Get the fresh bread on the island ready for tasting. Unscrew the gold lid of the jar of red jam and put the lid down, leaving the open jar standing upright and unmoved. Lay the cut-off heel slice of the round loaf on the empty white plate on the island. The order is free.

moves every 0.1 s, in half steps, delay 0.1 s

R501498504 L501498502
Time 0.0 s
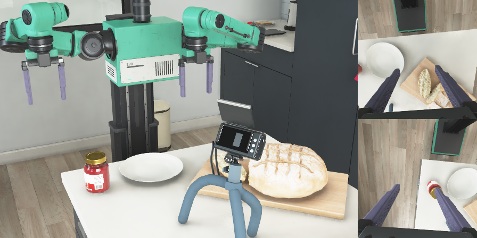C520 R407601567500600500592500540080e370566627 L514611607500600500592500540080e563576653

R503500503500504500500 L494504499497494503500
R510506502500512500500e503482503 L484512492496486509500e503496505
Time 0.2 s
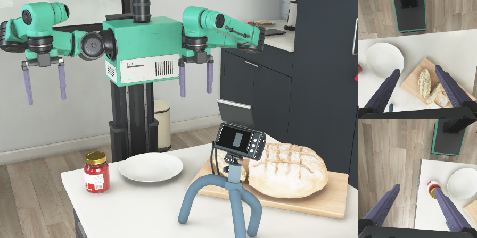C520 R407601567500600500592500539080e370566627 L513611606499600499591501542080e563576653

R516512500500524500500e507468506 L468522480492472516500e503502505
R523518498500536500500e512464503 L452532467487460526500e503520503
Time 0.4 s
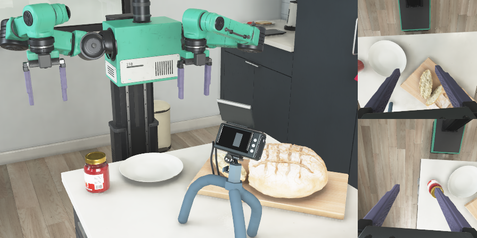C520 R409603567500600501595500531080e371563628 L510613604494600497586507550080e563576653

R530522495498548500500 L441540463487452534500
R535524492498554500500 L438542460488448538500
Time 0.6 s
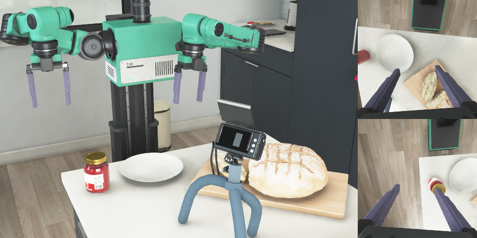C520 R412605566500600500599500515080e372559628 L504618600484598490575519563080e564579653

R537524491498558500500 L434542459490448541500
R539526491499560498500 L434542461492448541500
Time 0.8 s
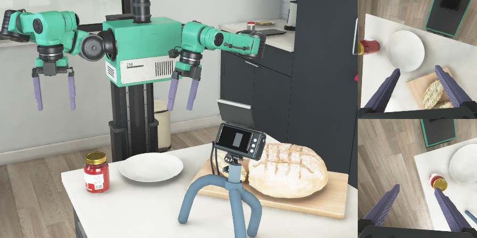C520 R416608565499600500600501493080e374556627 L497622595473595483558530575080e564584654

R539528493499560498500e519482480 L434540461495450544500
R539528493499558498500e521484481 L434540461499452547500
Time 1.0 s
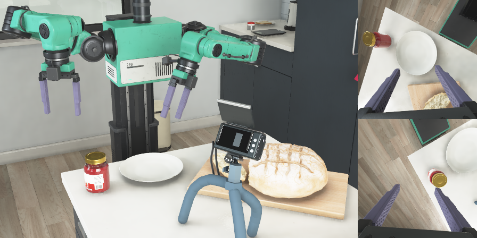C520 R420611564500600500596500471080e376554625 L490627591463589476538539584080e563589654

R537528493498558500500e526480480 L434540459502454550500
R537528493498558500500e528478480 L436540457504454550500
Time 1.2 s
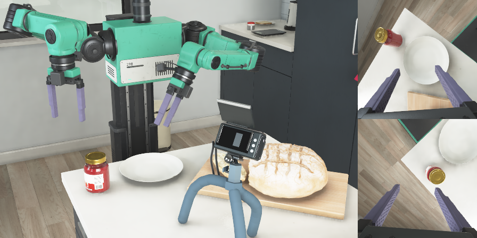C520 R423615563499600500588501452080e379551623 L482632586452582470516542589080e562595654

R537528493499560498500 L438540458506458551500
R537528491499560498500 L436540461509460554500
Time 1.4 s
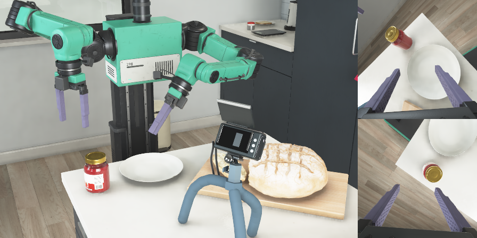C520 R427618562499600500575500434080e382549621 L476636581443574463494541591080e560601654

R537528491499558498500 L435538463511462554500
R539528491499558498500 L436538461513464555500
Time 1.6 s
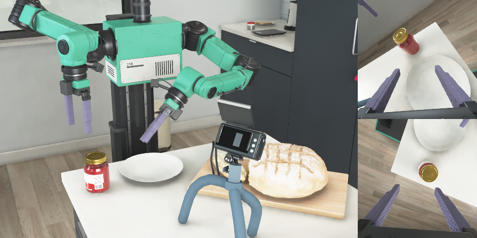C520 R431621560499600500559500419080e386547618 L469640577435564458474533591080e556608655

R539526491499556498500 L438538460515468557500
R535524490499550498500 L439534462515472557500
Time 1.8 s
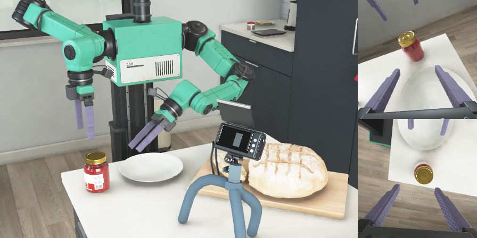C520 R435625559500600500540500409080e390545616 L462645573428552454458521589080e551616656

R526518494498540500500 L452528469513478547500
R517512498500528500500 L467518477510484533500
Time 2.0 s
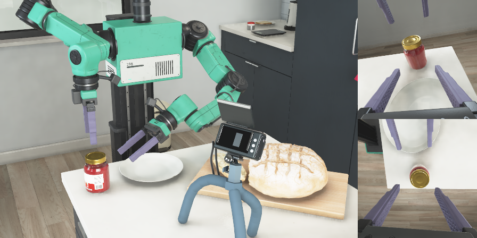C520 R438627558499600500526500403080e394544614 L456648569424542451449507586080e544623657

R510504500500516498500 L482510489505490522500
L494504499
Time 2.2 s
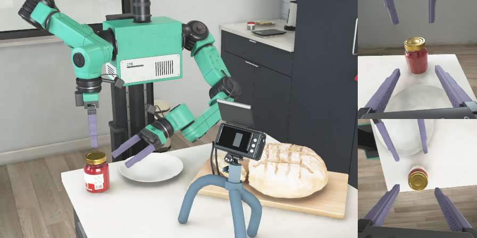C520 R440628558500600501519501402080e395544613 L454649567422537449446500584080e540626658

R501498502498500500500
hold
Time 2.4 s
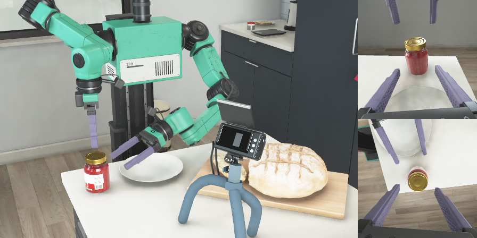C520 R440628558500600500519500402080e395544613 L454649567422536449445500583080e540626659

hold
L500498502
R501496504
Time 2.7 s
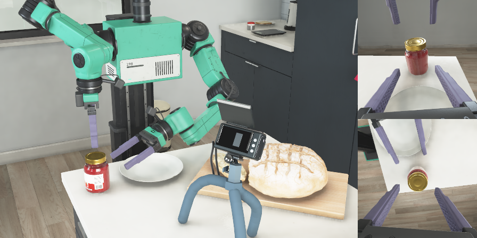C520 R440628558500600500519500402080e395544613 L454649567422536448445500583080e540626659

hold
R500496506
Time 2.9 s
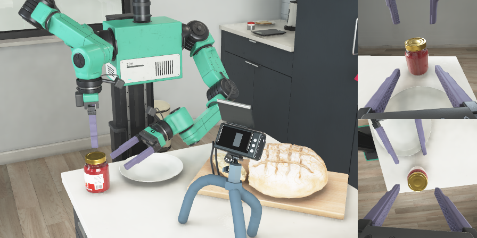C520 R440628558500600500519500402080e395544613 L454650567422536448445500583080e540626659

hold
hold
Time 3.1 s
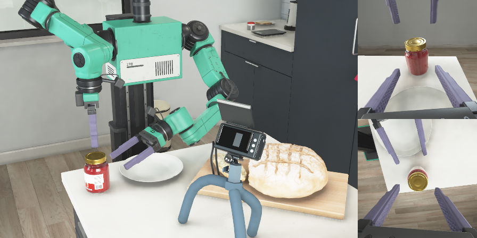C520 R440628558500600500519500402080e395544613 L454649567422536448445500583080e540626659

L500498502
R500506500 L491500496
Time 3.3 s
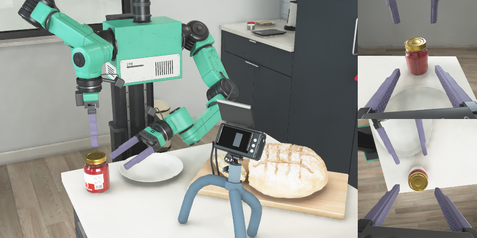C520 R440628558500600500519500402080e395544613 L454649567422536448445500583080e540626659

R500516500500500500495 L478504488
R500532500 L464510481
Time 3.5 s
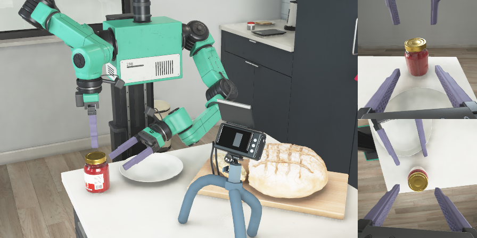C520 R440629558500600500519500402080e395544613 L452650565422536449445500584080e537626657

R500542500 L453514474
R500542502500500500504 L450518471
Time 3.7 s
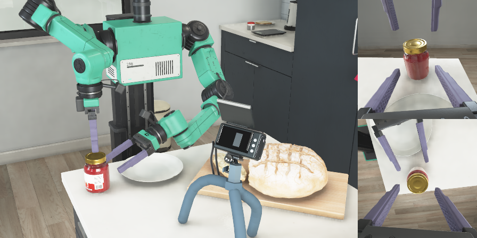C520 R440634557500600500519500402080e396545611 L447652562422536449445500584080e532627654

R500534502 L452520469
R501526502e499518487 L461518476
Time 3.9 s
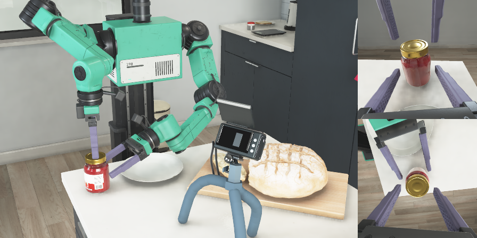C520 R439638557500600500519500402074e397547610 L441654559422536449445500584080e524626652

R501520502e495522488 L471514484
R501514504e496516493 L482508489500498500500
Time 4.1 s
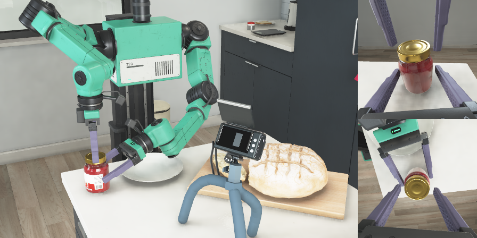C520 R439641557500600500519500402074e396549609 L438656557422536449445500584080e519626650

R501508504 L487504493
R501504502
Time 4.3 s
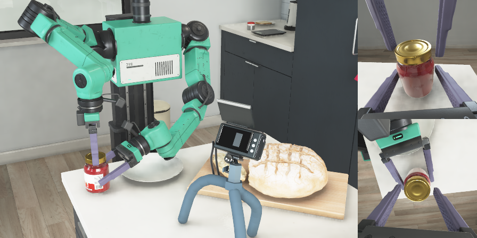C520 R439642557500600500519500402074e395549609 L436657555422536449445500584080e517625650

hold
hold
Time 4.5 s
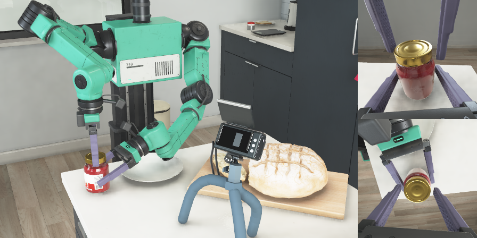C520 R439642557500600500519500402074e396550608 L436657555422536448445500583080e516625650

R501498504500500500460 L501498504500500500460
R501498504500500500460 L501498504500500500460
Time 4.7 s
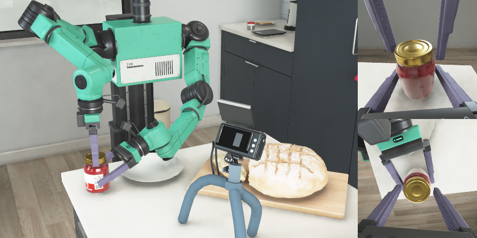C520 R439642557500600500519500402074e396550608 L436657555422536448445500583080e516625650

R501498504500500500460 L501498502500500500460
R502496500498500500490 L499498504500500500460
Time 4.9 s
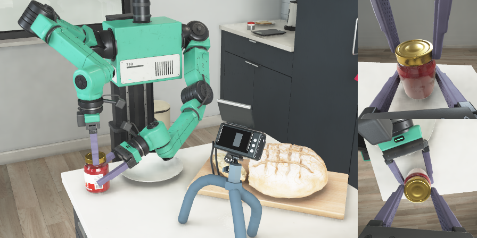C520 R439642558500600500519500402059e395550608 L436657555422536448445500583070e516625649

R502496500500500500490 L499498504500500500490
R502496500500500500490 L499498504500500500490
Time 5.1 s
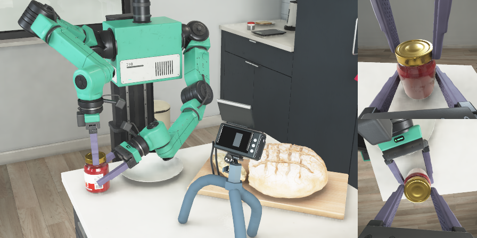C520 R439642557500600501519501402059e396550608 L436657555422536448444500583070e516625650

L499498504500500500490
hold
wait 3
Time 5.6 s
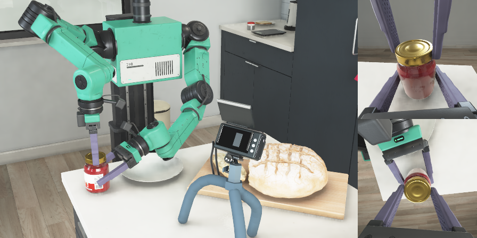C520 R439642557500600501519501402059e396550608 L436657555422536448444500583070e516625649

R502496500498486500500
R500496500498468500500
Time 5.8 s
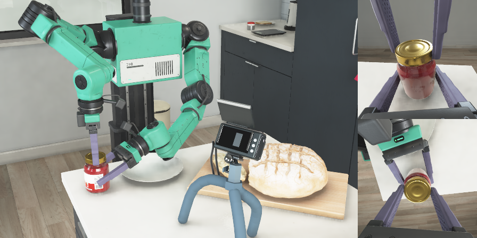C520 R439642557500600501522501402059e396550608 L436657555423536447444500583070e516625650

R501496502498446500500
R501498502498430500500
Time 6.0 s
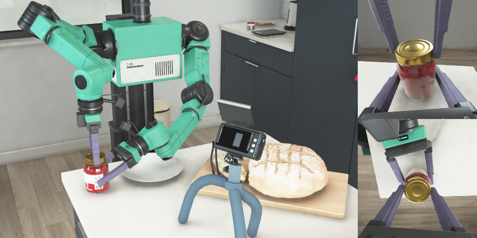C520 R439642557500600500538500408059e395551608 L436657555423536447443500582070e517625650

R501498502500410500500
R501498502500394500500
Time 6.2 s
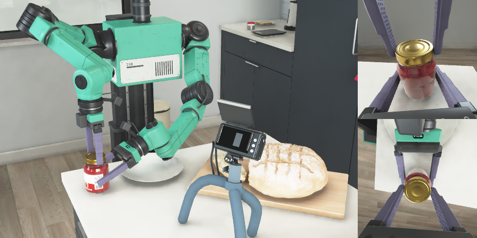C520 R439642557500600500565500424059e393552608 L436657555423536447443500582070e516625650

R500498502500388500500
R499498504500390500500
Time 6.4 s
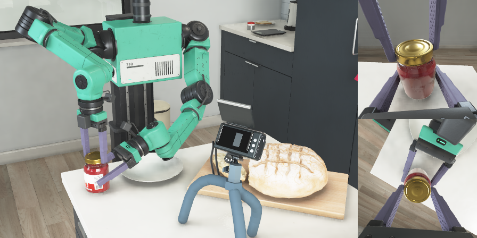C520 R439642557500600500590500457059e392554608 L436657555423536448444500583070e516625650

R499496504498390500500
R501498504500388500500
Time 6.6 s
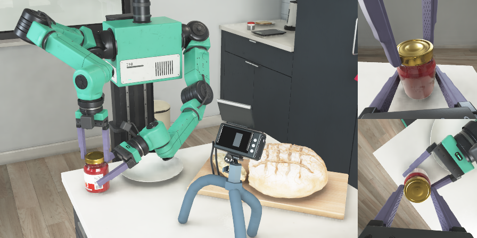C520 R439642557500600500600500496059e391556608 L436657555423536448444500583070e516625650

R501498502500388500500
R501498502500390500500
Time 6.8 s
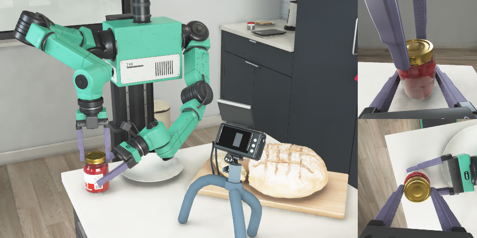C520 R439642557500600500593500536059e390557608 L436657555423536448444500583070e516625650

R501498502500390500500
R501496502500388500500
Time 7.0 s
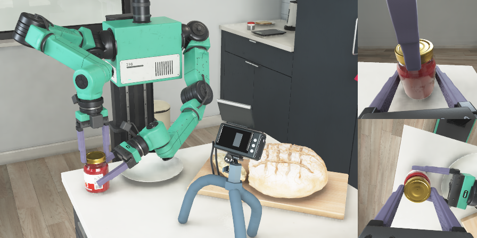C520 R439642557500600500572500570059e389558608 L436657555423536448444500583070e516625650

R501496502500388500500
R501496502500388500500
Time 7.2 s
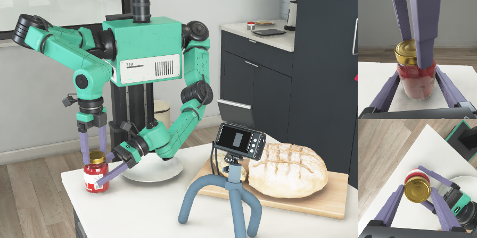C520 R439642557500600500537500593059e389559608 L436657555423536448444500583070e516625650

R501498502500388500500
R501498502500388500500
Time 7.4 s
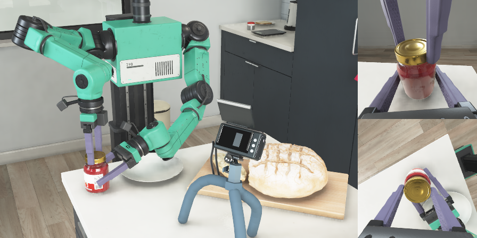C520 R439642557500600500497500600059e389560608 L436657555422536448444500583070e516625650

R500498502500390500500
R500498502500390500500
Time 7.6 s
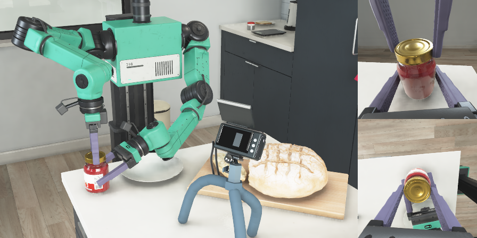C520 R439642557500600500458500591059e388561608 L436657555422536448444500583070e516625649

R500498502500388500500
R501498502500388500500
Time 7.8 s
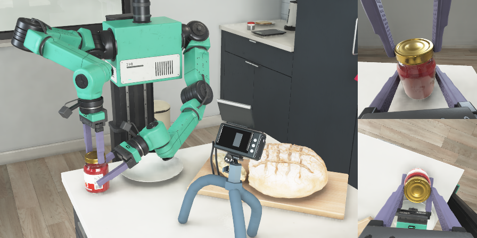C520 R439642557500600500425500566059e388561608 L436657555423536448444500583070e516625649

R501496502500390500500
R501496502500390500500
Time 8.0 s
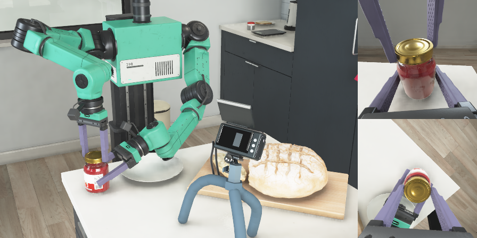C520 R439642557500600500405500531059e388562608 L436657555422536448444500583070e516625650

R501494502500388500500
R501494502500392500500
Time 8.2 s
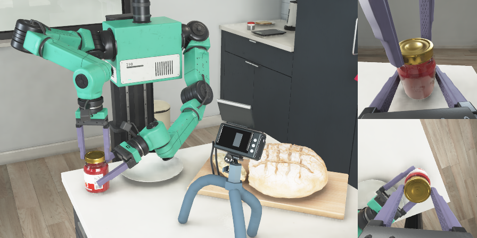C520 R439642557500600500400500490059e387562608 L436657555422536448444500583070e516625650

R501490502500418500500
R501490502500448500500
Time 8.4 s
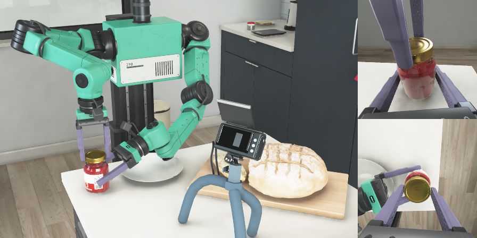C520 R439641557500600500409500459059e387562608 L436657555422536448444500583070e516625650

R500494502500474500500
R500496502
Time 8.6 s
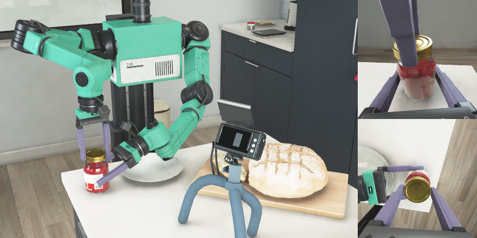C520 R439640557500600501414500449059e387562608 L436657555422536448444500583070e516625650

hold
hold
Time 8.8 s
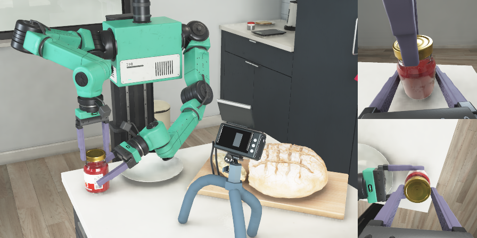C520 R439640557500600501414500449059e387562608 L436657555422536448444500583070e516625650

R501490502 L501498504500500500514
R499482504
R499472506e493504504
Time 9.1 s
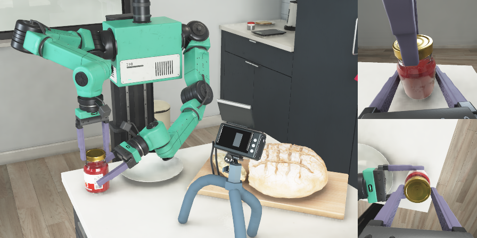C520 R439639557500600500414500449059e387562608 L436657555422536448444500583080e516625650

R497468514e487504509
R490476532
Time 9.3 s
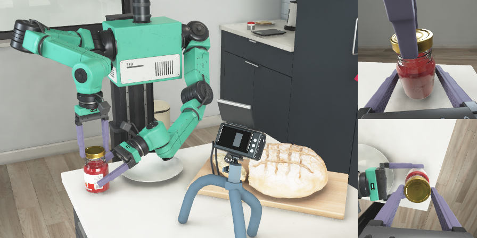C520 R439636558500600500414500449059e385563609 L436657555422536448444500583080e516625650

R486484548500500500500
R483494558
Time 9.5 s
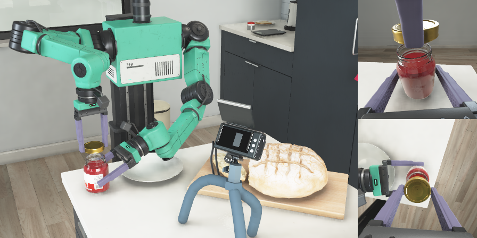C520 R438634561500600500414500449059e381565612 L436657555422536448444500583080e516625650

R481500559 L501496504
R482506557 L510496509
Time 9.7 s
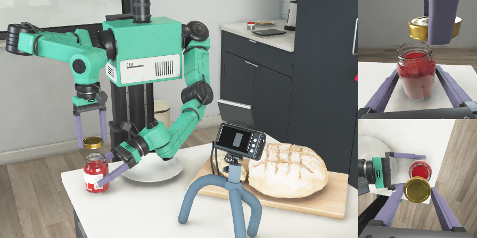C520 R436634567500600499414500449059e377568616 L436657555422536448444500583080e517625650

R484516554 L521494514
R488538547 L534490521
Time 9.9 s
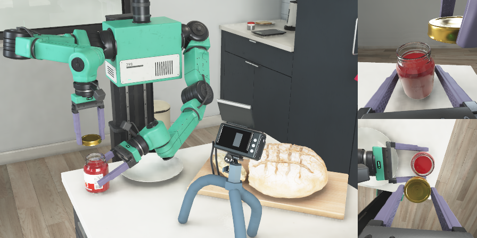C520 R434635573501600499414500449059e373573619 L437657556423536448444500583080e519626650

R493560535 L542484529
R495578521 L551480535
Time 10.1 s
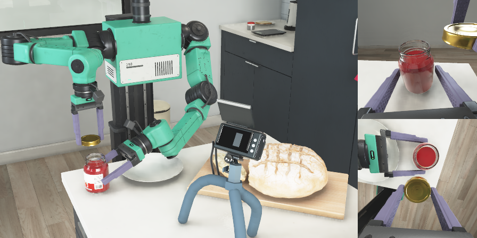C520 R433640577500600500414500449059e372577621 L441655558423536448444500583080e525627652

R498586510 L556478541500502500500
R499584504 L560472542
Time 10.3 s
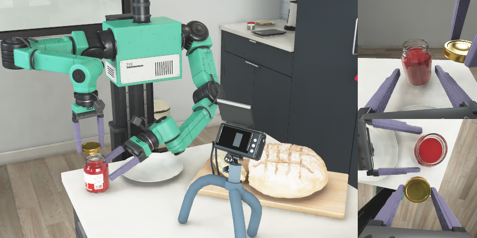C520 R432649579500600501414500449059e372578621 L446653562423536448444500583080e533627655

R499578504 L560466540
R501556504 L555468536
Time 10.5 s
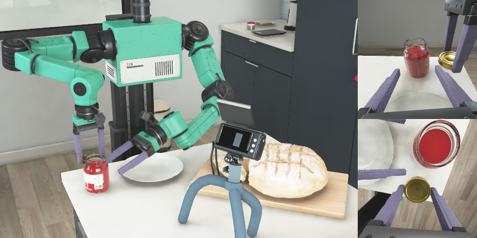C520 R432658579500600501414500449059e373578619 L453651566423536448444500583080e541626659

R501532502 L548472533
R500516502 L534478527
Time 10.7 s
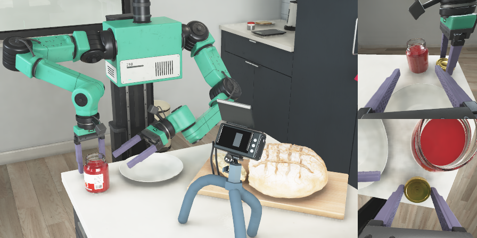C520 R432663579500600501414500449059e374577618 L459648570423536448444500583080e546625662

R500510502498500500514 L522486520
R500504502500500500510 L512494511
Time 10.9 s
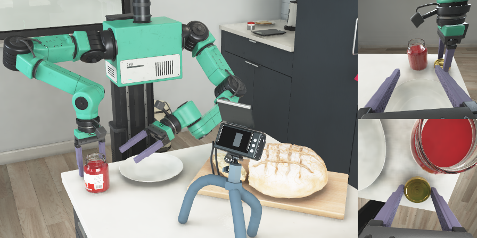C520 R432665579500600500414500449059e374577617 L462646572423536448444500583080e549625664

R500500502
hold
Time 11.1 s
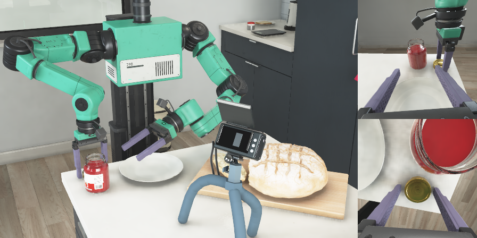C520 R432665579500600500414500449073e374577617 L463645573422536448444500583080e549625664

hold
hold
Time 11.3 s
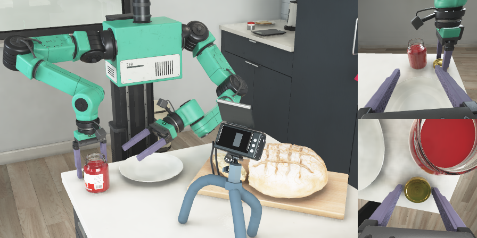C520 R432665579500600500414500449069e374577617 L463646573422536448445500583080e549625664

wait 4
L501496502
L503496505
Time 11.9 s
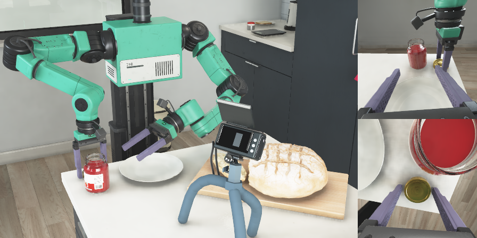C520 R432665579500600500414500449069e374577617 L463645573422536448445500583080e549625664

hold
hold
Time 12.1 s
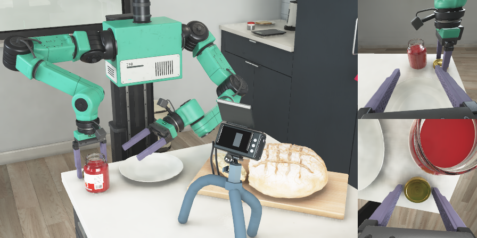C520 R432665579500600500414500449069e374577617 L463645573422536448445500583080e549625664

L500498502
R501496504500500500511 L501498502
R501490504 L514494501496504491500
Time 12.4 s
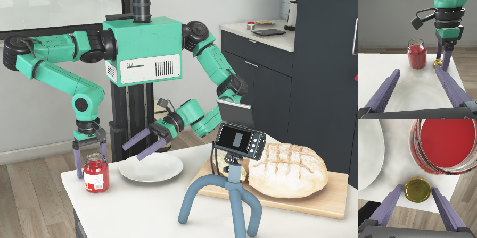C520 R432665579500600500414500449069e374577617 L463645573422536448445500583080e549625664

R501480502 L528492503491508479500
R500462502 L547486501486516464500
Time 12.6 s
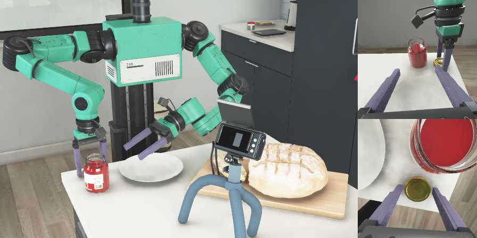C520 R432664579500600500414500449069e374577618 L466645573424540449447507585080e551622663

R497446503 L564484500484522451500
R491428504 L575480498483528446500
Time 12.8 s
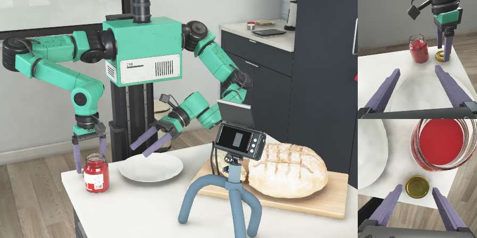C520 R432658579500600500414500449071e372579620 L472643573428550452456521588080e556616661

R481414501 L581480500483532444500
R461414499 L580482502483536444500
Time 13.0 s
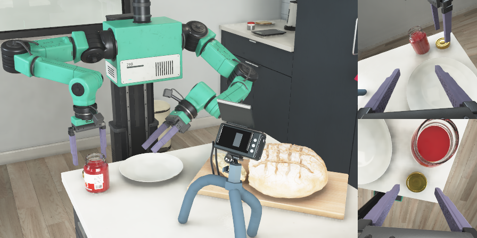C520 R430649579500600500414500449080e370583624 L481641572434561457472534590080e559610659

R443422496 L578484503487538445500
R431436495 L576486501489542446500
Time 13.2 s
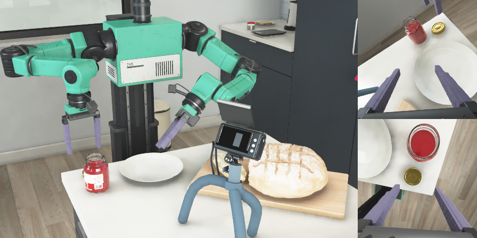C520 R424641578501600500414501449080e368589628 L489640572442571461492542590080e561605657

R429448495 L577486499490544448500
R441462496 L579488499494546451500
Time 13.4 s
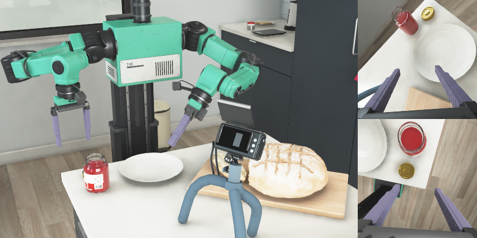C520 R417635577501600500414501449080e368594632 L497638572451580467515545588080e561599655

R461474499 L582492500498548452500
R480486499 L582494500501550453500
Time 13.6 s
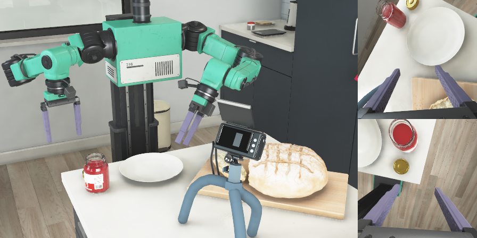C520 R412632577501600500414501449080e368596633 L506637572460588474538542583080e560595652

L581494500503552455500
L582494502506554458500
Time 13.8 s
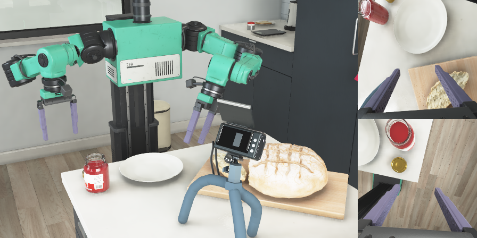C520 R411632577500600500414500449080e368596633 L514637571471594481559533574080e559590649

L583494504508554461500
L580496503511554464500
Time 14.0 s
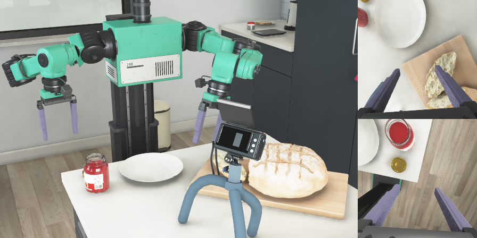C520 R411632576500600500414500449080e368596633 L523636571481598489576522561080e556586647

L574498502513552466500
L557498502511542474500
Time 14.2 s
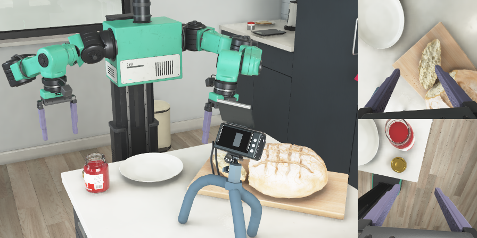C520 R411632577500600500414500449080e368596633 L531636571492600496589509545080e553583644

L539498501509528482500
L520498503504514491500
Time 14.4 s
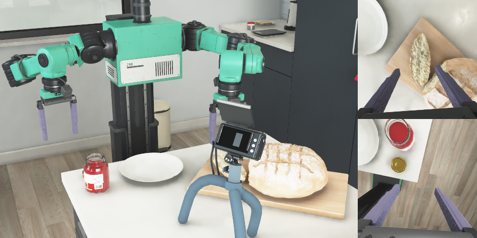C520 R411632577500600500414500449080e368596633 L536636571498600500594502535080e551581642

hold
L501500504
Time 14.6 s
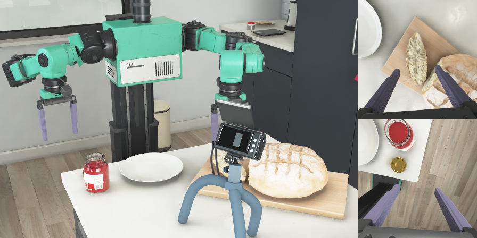C520 R411632576500600500414500449080e368596633 L537636571500600500594500533080e550581642

hold
hold
hold
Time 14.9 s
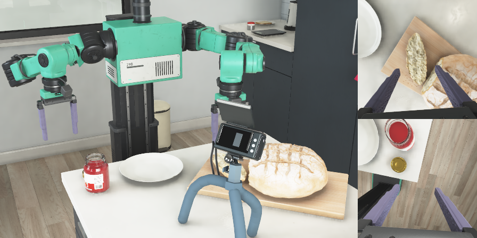C520 R411632577500600500414500449080e368596633 L537636571500600500594500534080e550581642

L499500504
L499500504
hold
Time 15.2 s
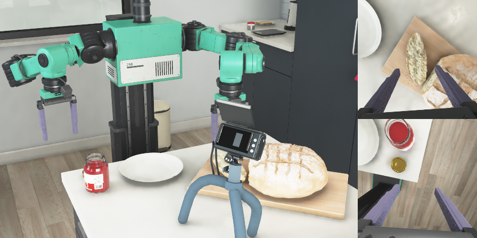C520 R411632577500600500414500449080e368596633 L536636571500600500594500534080e550581642

hold
L501510502
L501526502
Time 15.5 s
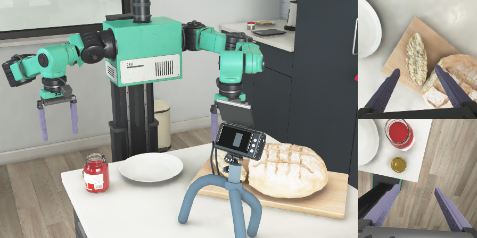C520 R411632577500600500414500449080e368596633 L536636571500600500594500534080e550582642

L502546499498502500500
L503560497
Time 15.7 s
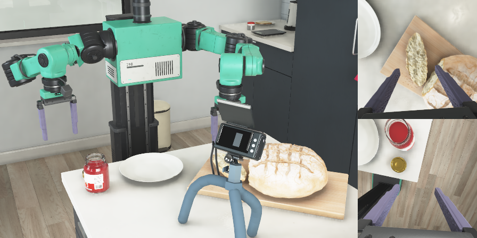C520 R411632577500600500414500449080e368596633 L536640571500600500594500534080e550584642

L502566499
L502562500
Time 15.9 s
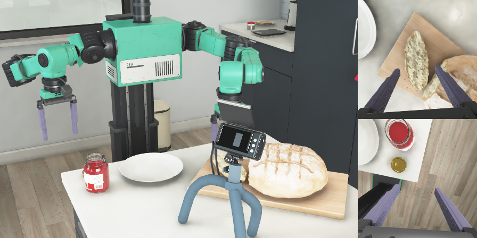C520 R411632577500600500414500449080e368596633 L537647570500600500594500533080e549587641

L502552500
L501542502
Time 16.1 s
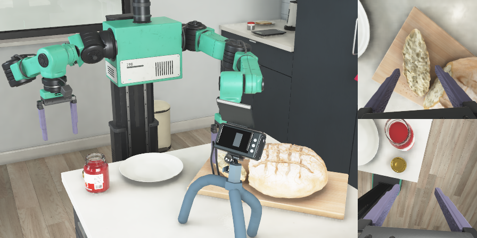C520 R411632576500600500414500449080e368596633 L537654570500600500594500533080e548589641

L500530502
L501516502
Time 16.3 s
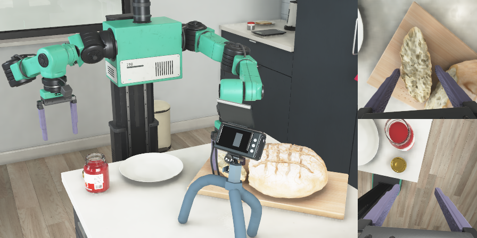C520 R411632577500600500414500449080e368596633 L537658570500600500594500533080e548591641

L501506502
hold
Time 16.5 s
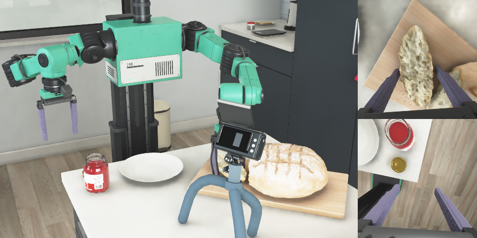C520 R411632577500600500414500449080e368596633 L537660570500600500594500533080e547591641

hold
L501498504500500500463
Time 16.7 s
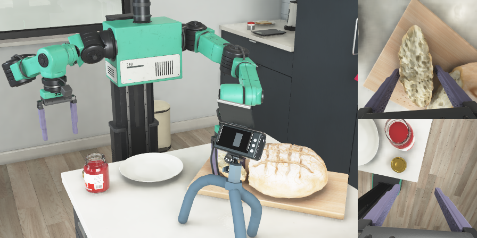C520 R411632577500600500414500449080e368596633 L537660569500600500594500533080e547591641

hold
hold
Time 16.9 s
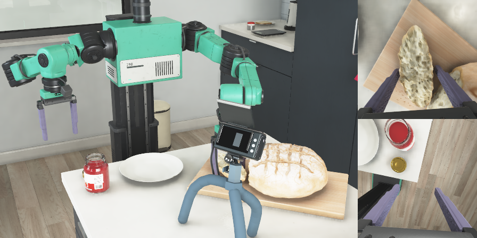C520 R411632577500600500414500449080e368596633 L537660570500600500594500533062e547591641

L501498502
hold
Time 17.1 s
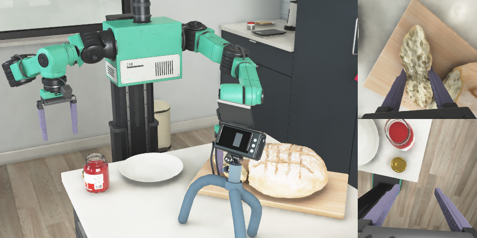C520 R411632577500600500414500449080e368596633 L537660570500600500594500533044e547591641

hold
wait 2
L497486503500500500503
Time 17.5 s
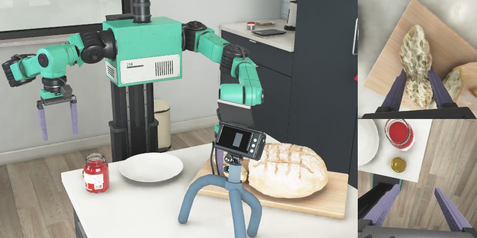C520 R411632577500600500414500449080e368596633 L537660569500600500594500533044e547591641

L490472506
L477456509500500500497
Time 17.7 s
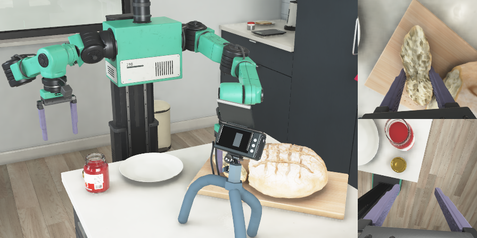C520 R411632576500600500414500449080e368596633 L536657570500600500594500533047e548590641

L464448512
L438458517
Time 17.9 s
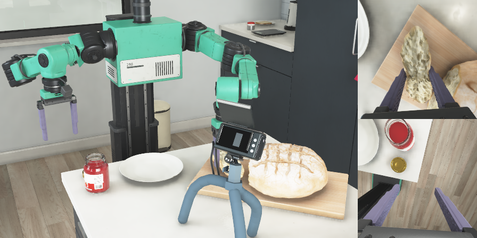C520 R411632576500600500414500449080e368596633 L532652571500600500594500533044e549588641

L412476521
L400490522
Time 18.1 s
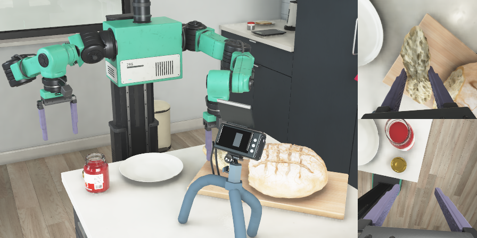C520 R411632577500600500414500449080e368596633 L523649572500600500594500533044e548587641

L398498522
L402500523
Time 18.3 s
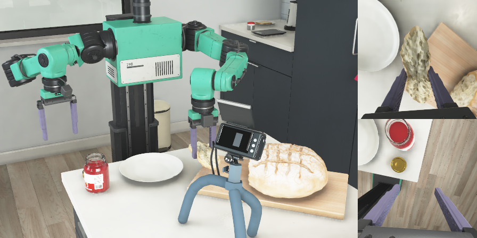C520 R411632577500600500414500449080e368596633 L512649574501600500594500533044e545588639

L403500525
L404500528
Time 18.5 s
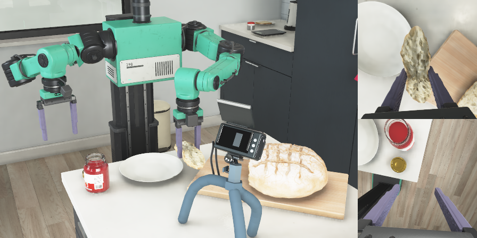C520 R411632576500600501414500449080e368596633 L502649577501600500594499533044e541588637

L404504528
L412512521
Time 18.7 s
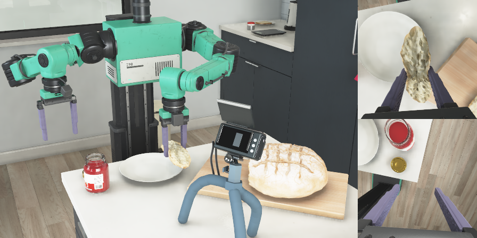C520 R411632577500600500414500449080e368596633 L491650579501600500594499533044e537588635

L424518516
L445518513
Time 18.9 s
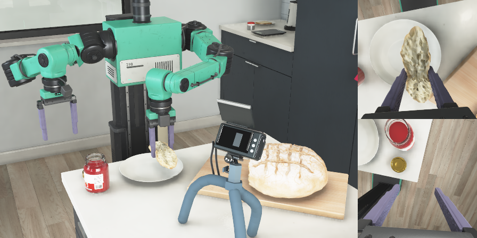C520 R411632577500600500414500449080e368596633 L483652581501600500594499533044e531589634

L467514510
L486506507
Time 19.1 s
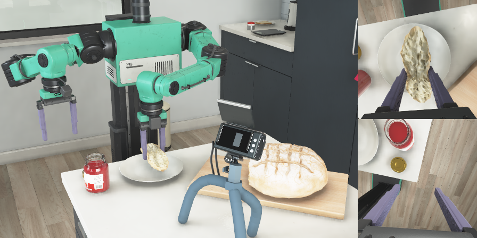C520 R411632576500600500414500449080e368596633 L478654582501600500594499533044e529590633

hold
hold
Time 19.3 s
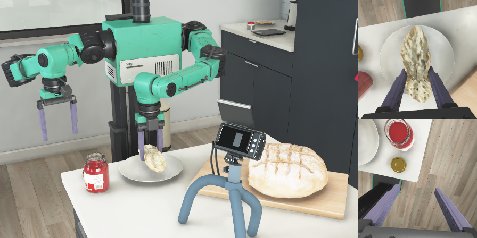C520 R411632577500600500414500449080e368596633 L478654582500600500594500533044e529590633

hold
hold
hold
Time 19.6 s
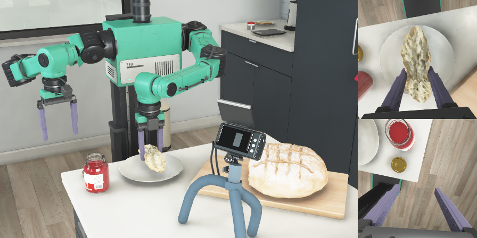C520 R411632577500600500414500449080e368596633 L478654582500600500594500533044e529590633

hold
L503498503
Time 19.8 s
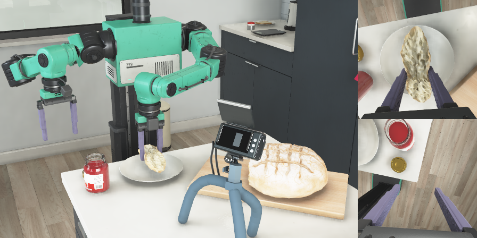C520 R411632577500600500414500449080e368596633 L478654582500600500594500533044e529590633

hold
hold
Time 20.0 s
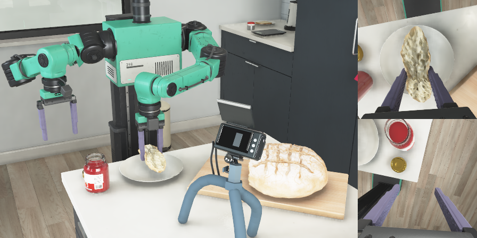C520 R411632577500600500414500449080e368596633 L478654582500600500594500533044e529590633

hold
L501504504
L499514504
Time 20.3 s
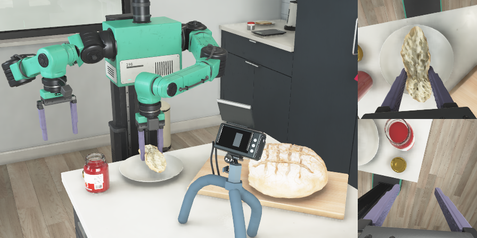C520 R411632577500600500414500449080e368596633 L478654582500600500594500533044e529591633

L499524504
L499528504
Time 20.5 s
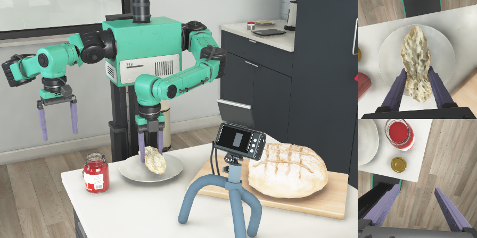C520 R411632577500600500414500449080e368596633 L478657582500600500594500533044e528592634

L499526504
L500518502498500500536
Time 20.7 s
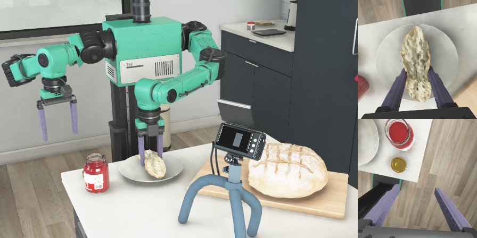C520 R411632577500600500414500449080e368596633 L478660582500600500594500533044e528593634

L501508502
hold
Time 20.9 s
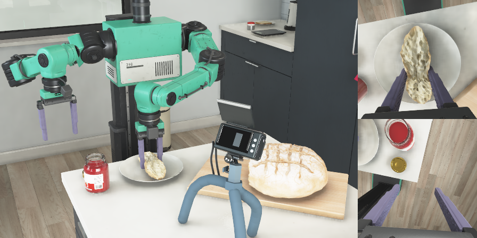C520 R411632577500600500414500449080e368596633 L478661582501600500594500533056e528594634

hold
hold
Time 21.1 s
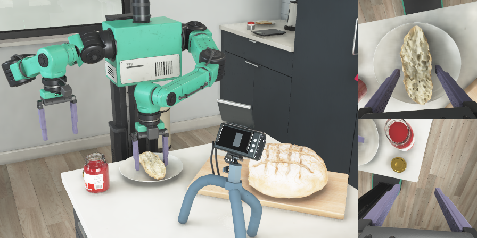C520 R411632577500600500414500449080e368596633 L478662582500600499594500533080e528594634

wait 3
L501486504
L501468504
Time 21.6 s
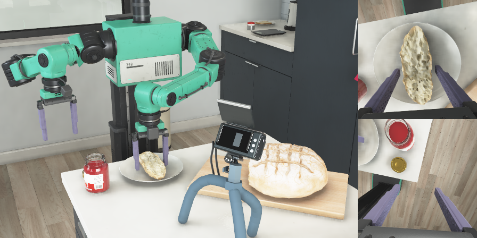C520 R411632577500600500414500449080e368596633 L478661582501600500594500533080e528593634

L500438502
L500412502
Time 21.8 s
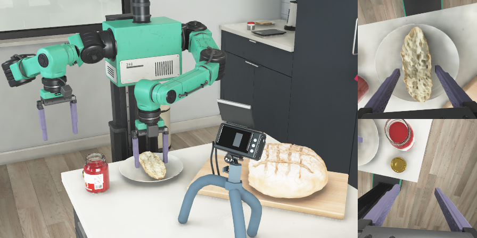C520 R411632577500600500414500449080e368596633 L478657582500600499594500533080e529591633

L497400503
L499402504
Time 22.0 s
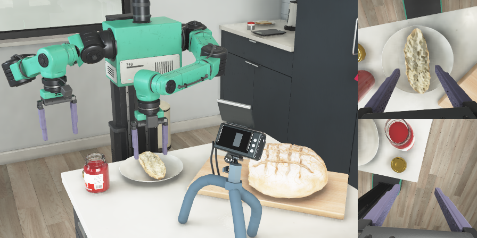C520 R411632577500600500414500449080e368596633 L478647582500600499594500533080e529586633

L500422502
L500446502502500500500
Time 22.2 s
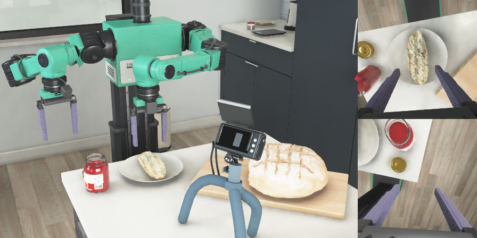C520 R411632577500600500414500449080e368596633 L477637582500600499594500533080e529581633

L500472502
hold
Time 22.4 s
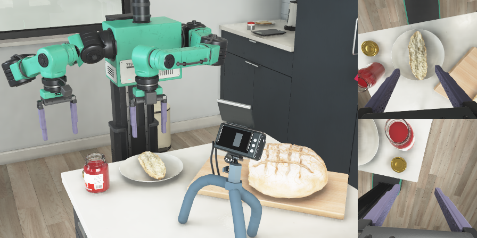C520 R411632577500600500414500449080e368596633 L477632582500600500594500533080e528580633

hold
hold
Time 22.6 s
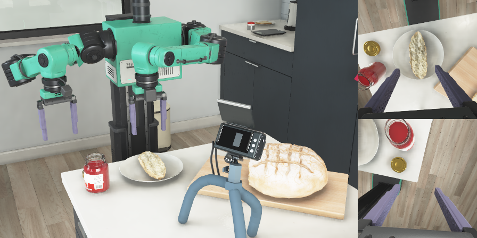C520 R411632577500600500414500449080e368596633 L477632582500600500594500533080e528580633

hold
hold
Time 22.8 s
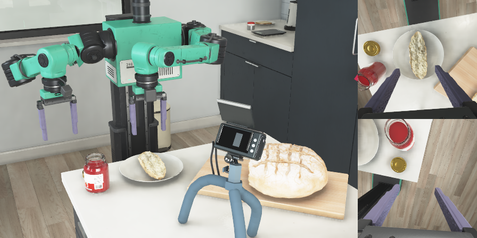C520 R411632577500600500414500449080e368596633 L477632582500600500594500533080e528580633

hold
hold
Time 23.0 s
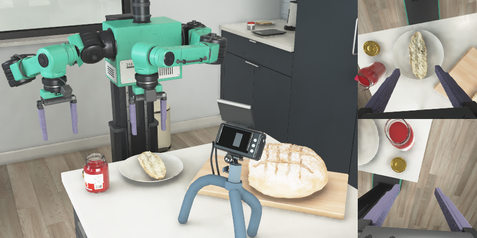C520 R411632577500600500414500449080e368596633 L477632582500600500594500533080e528580633

hold
hold
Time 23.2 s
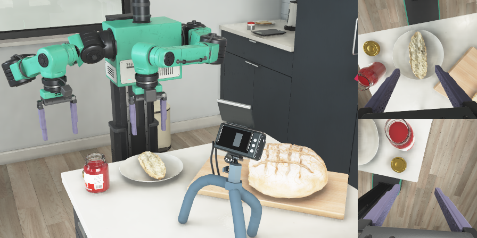C520 R411632577500600500414500449080e368596633 L477632582500600500594500533080e528580633

done
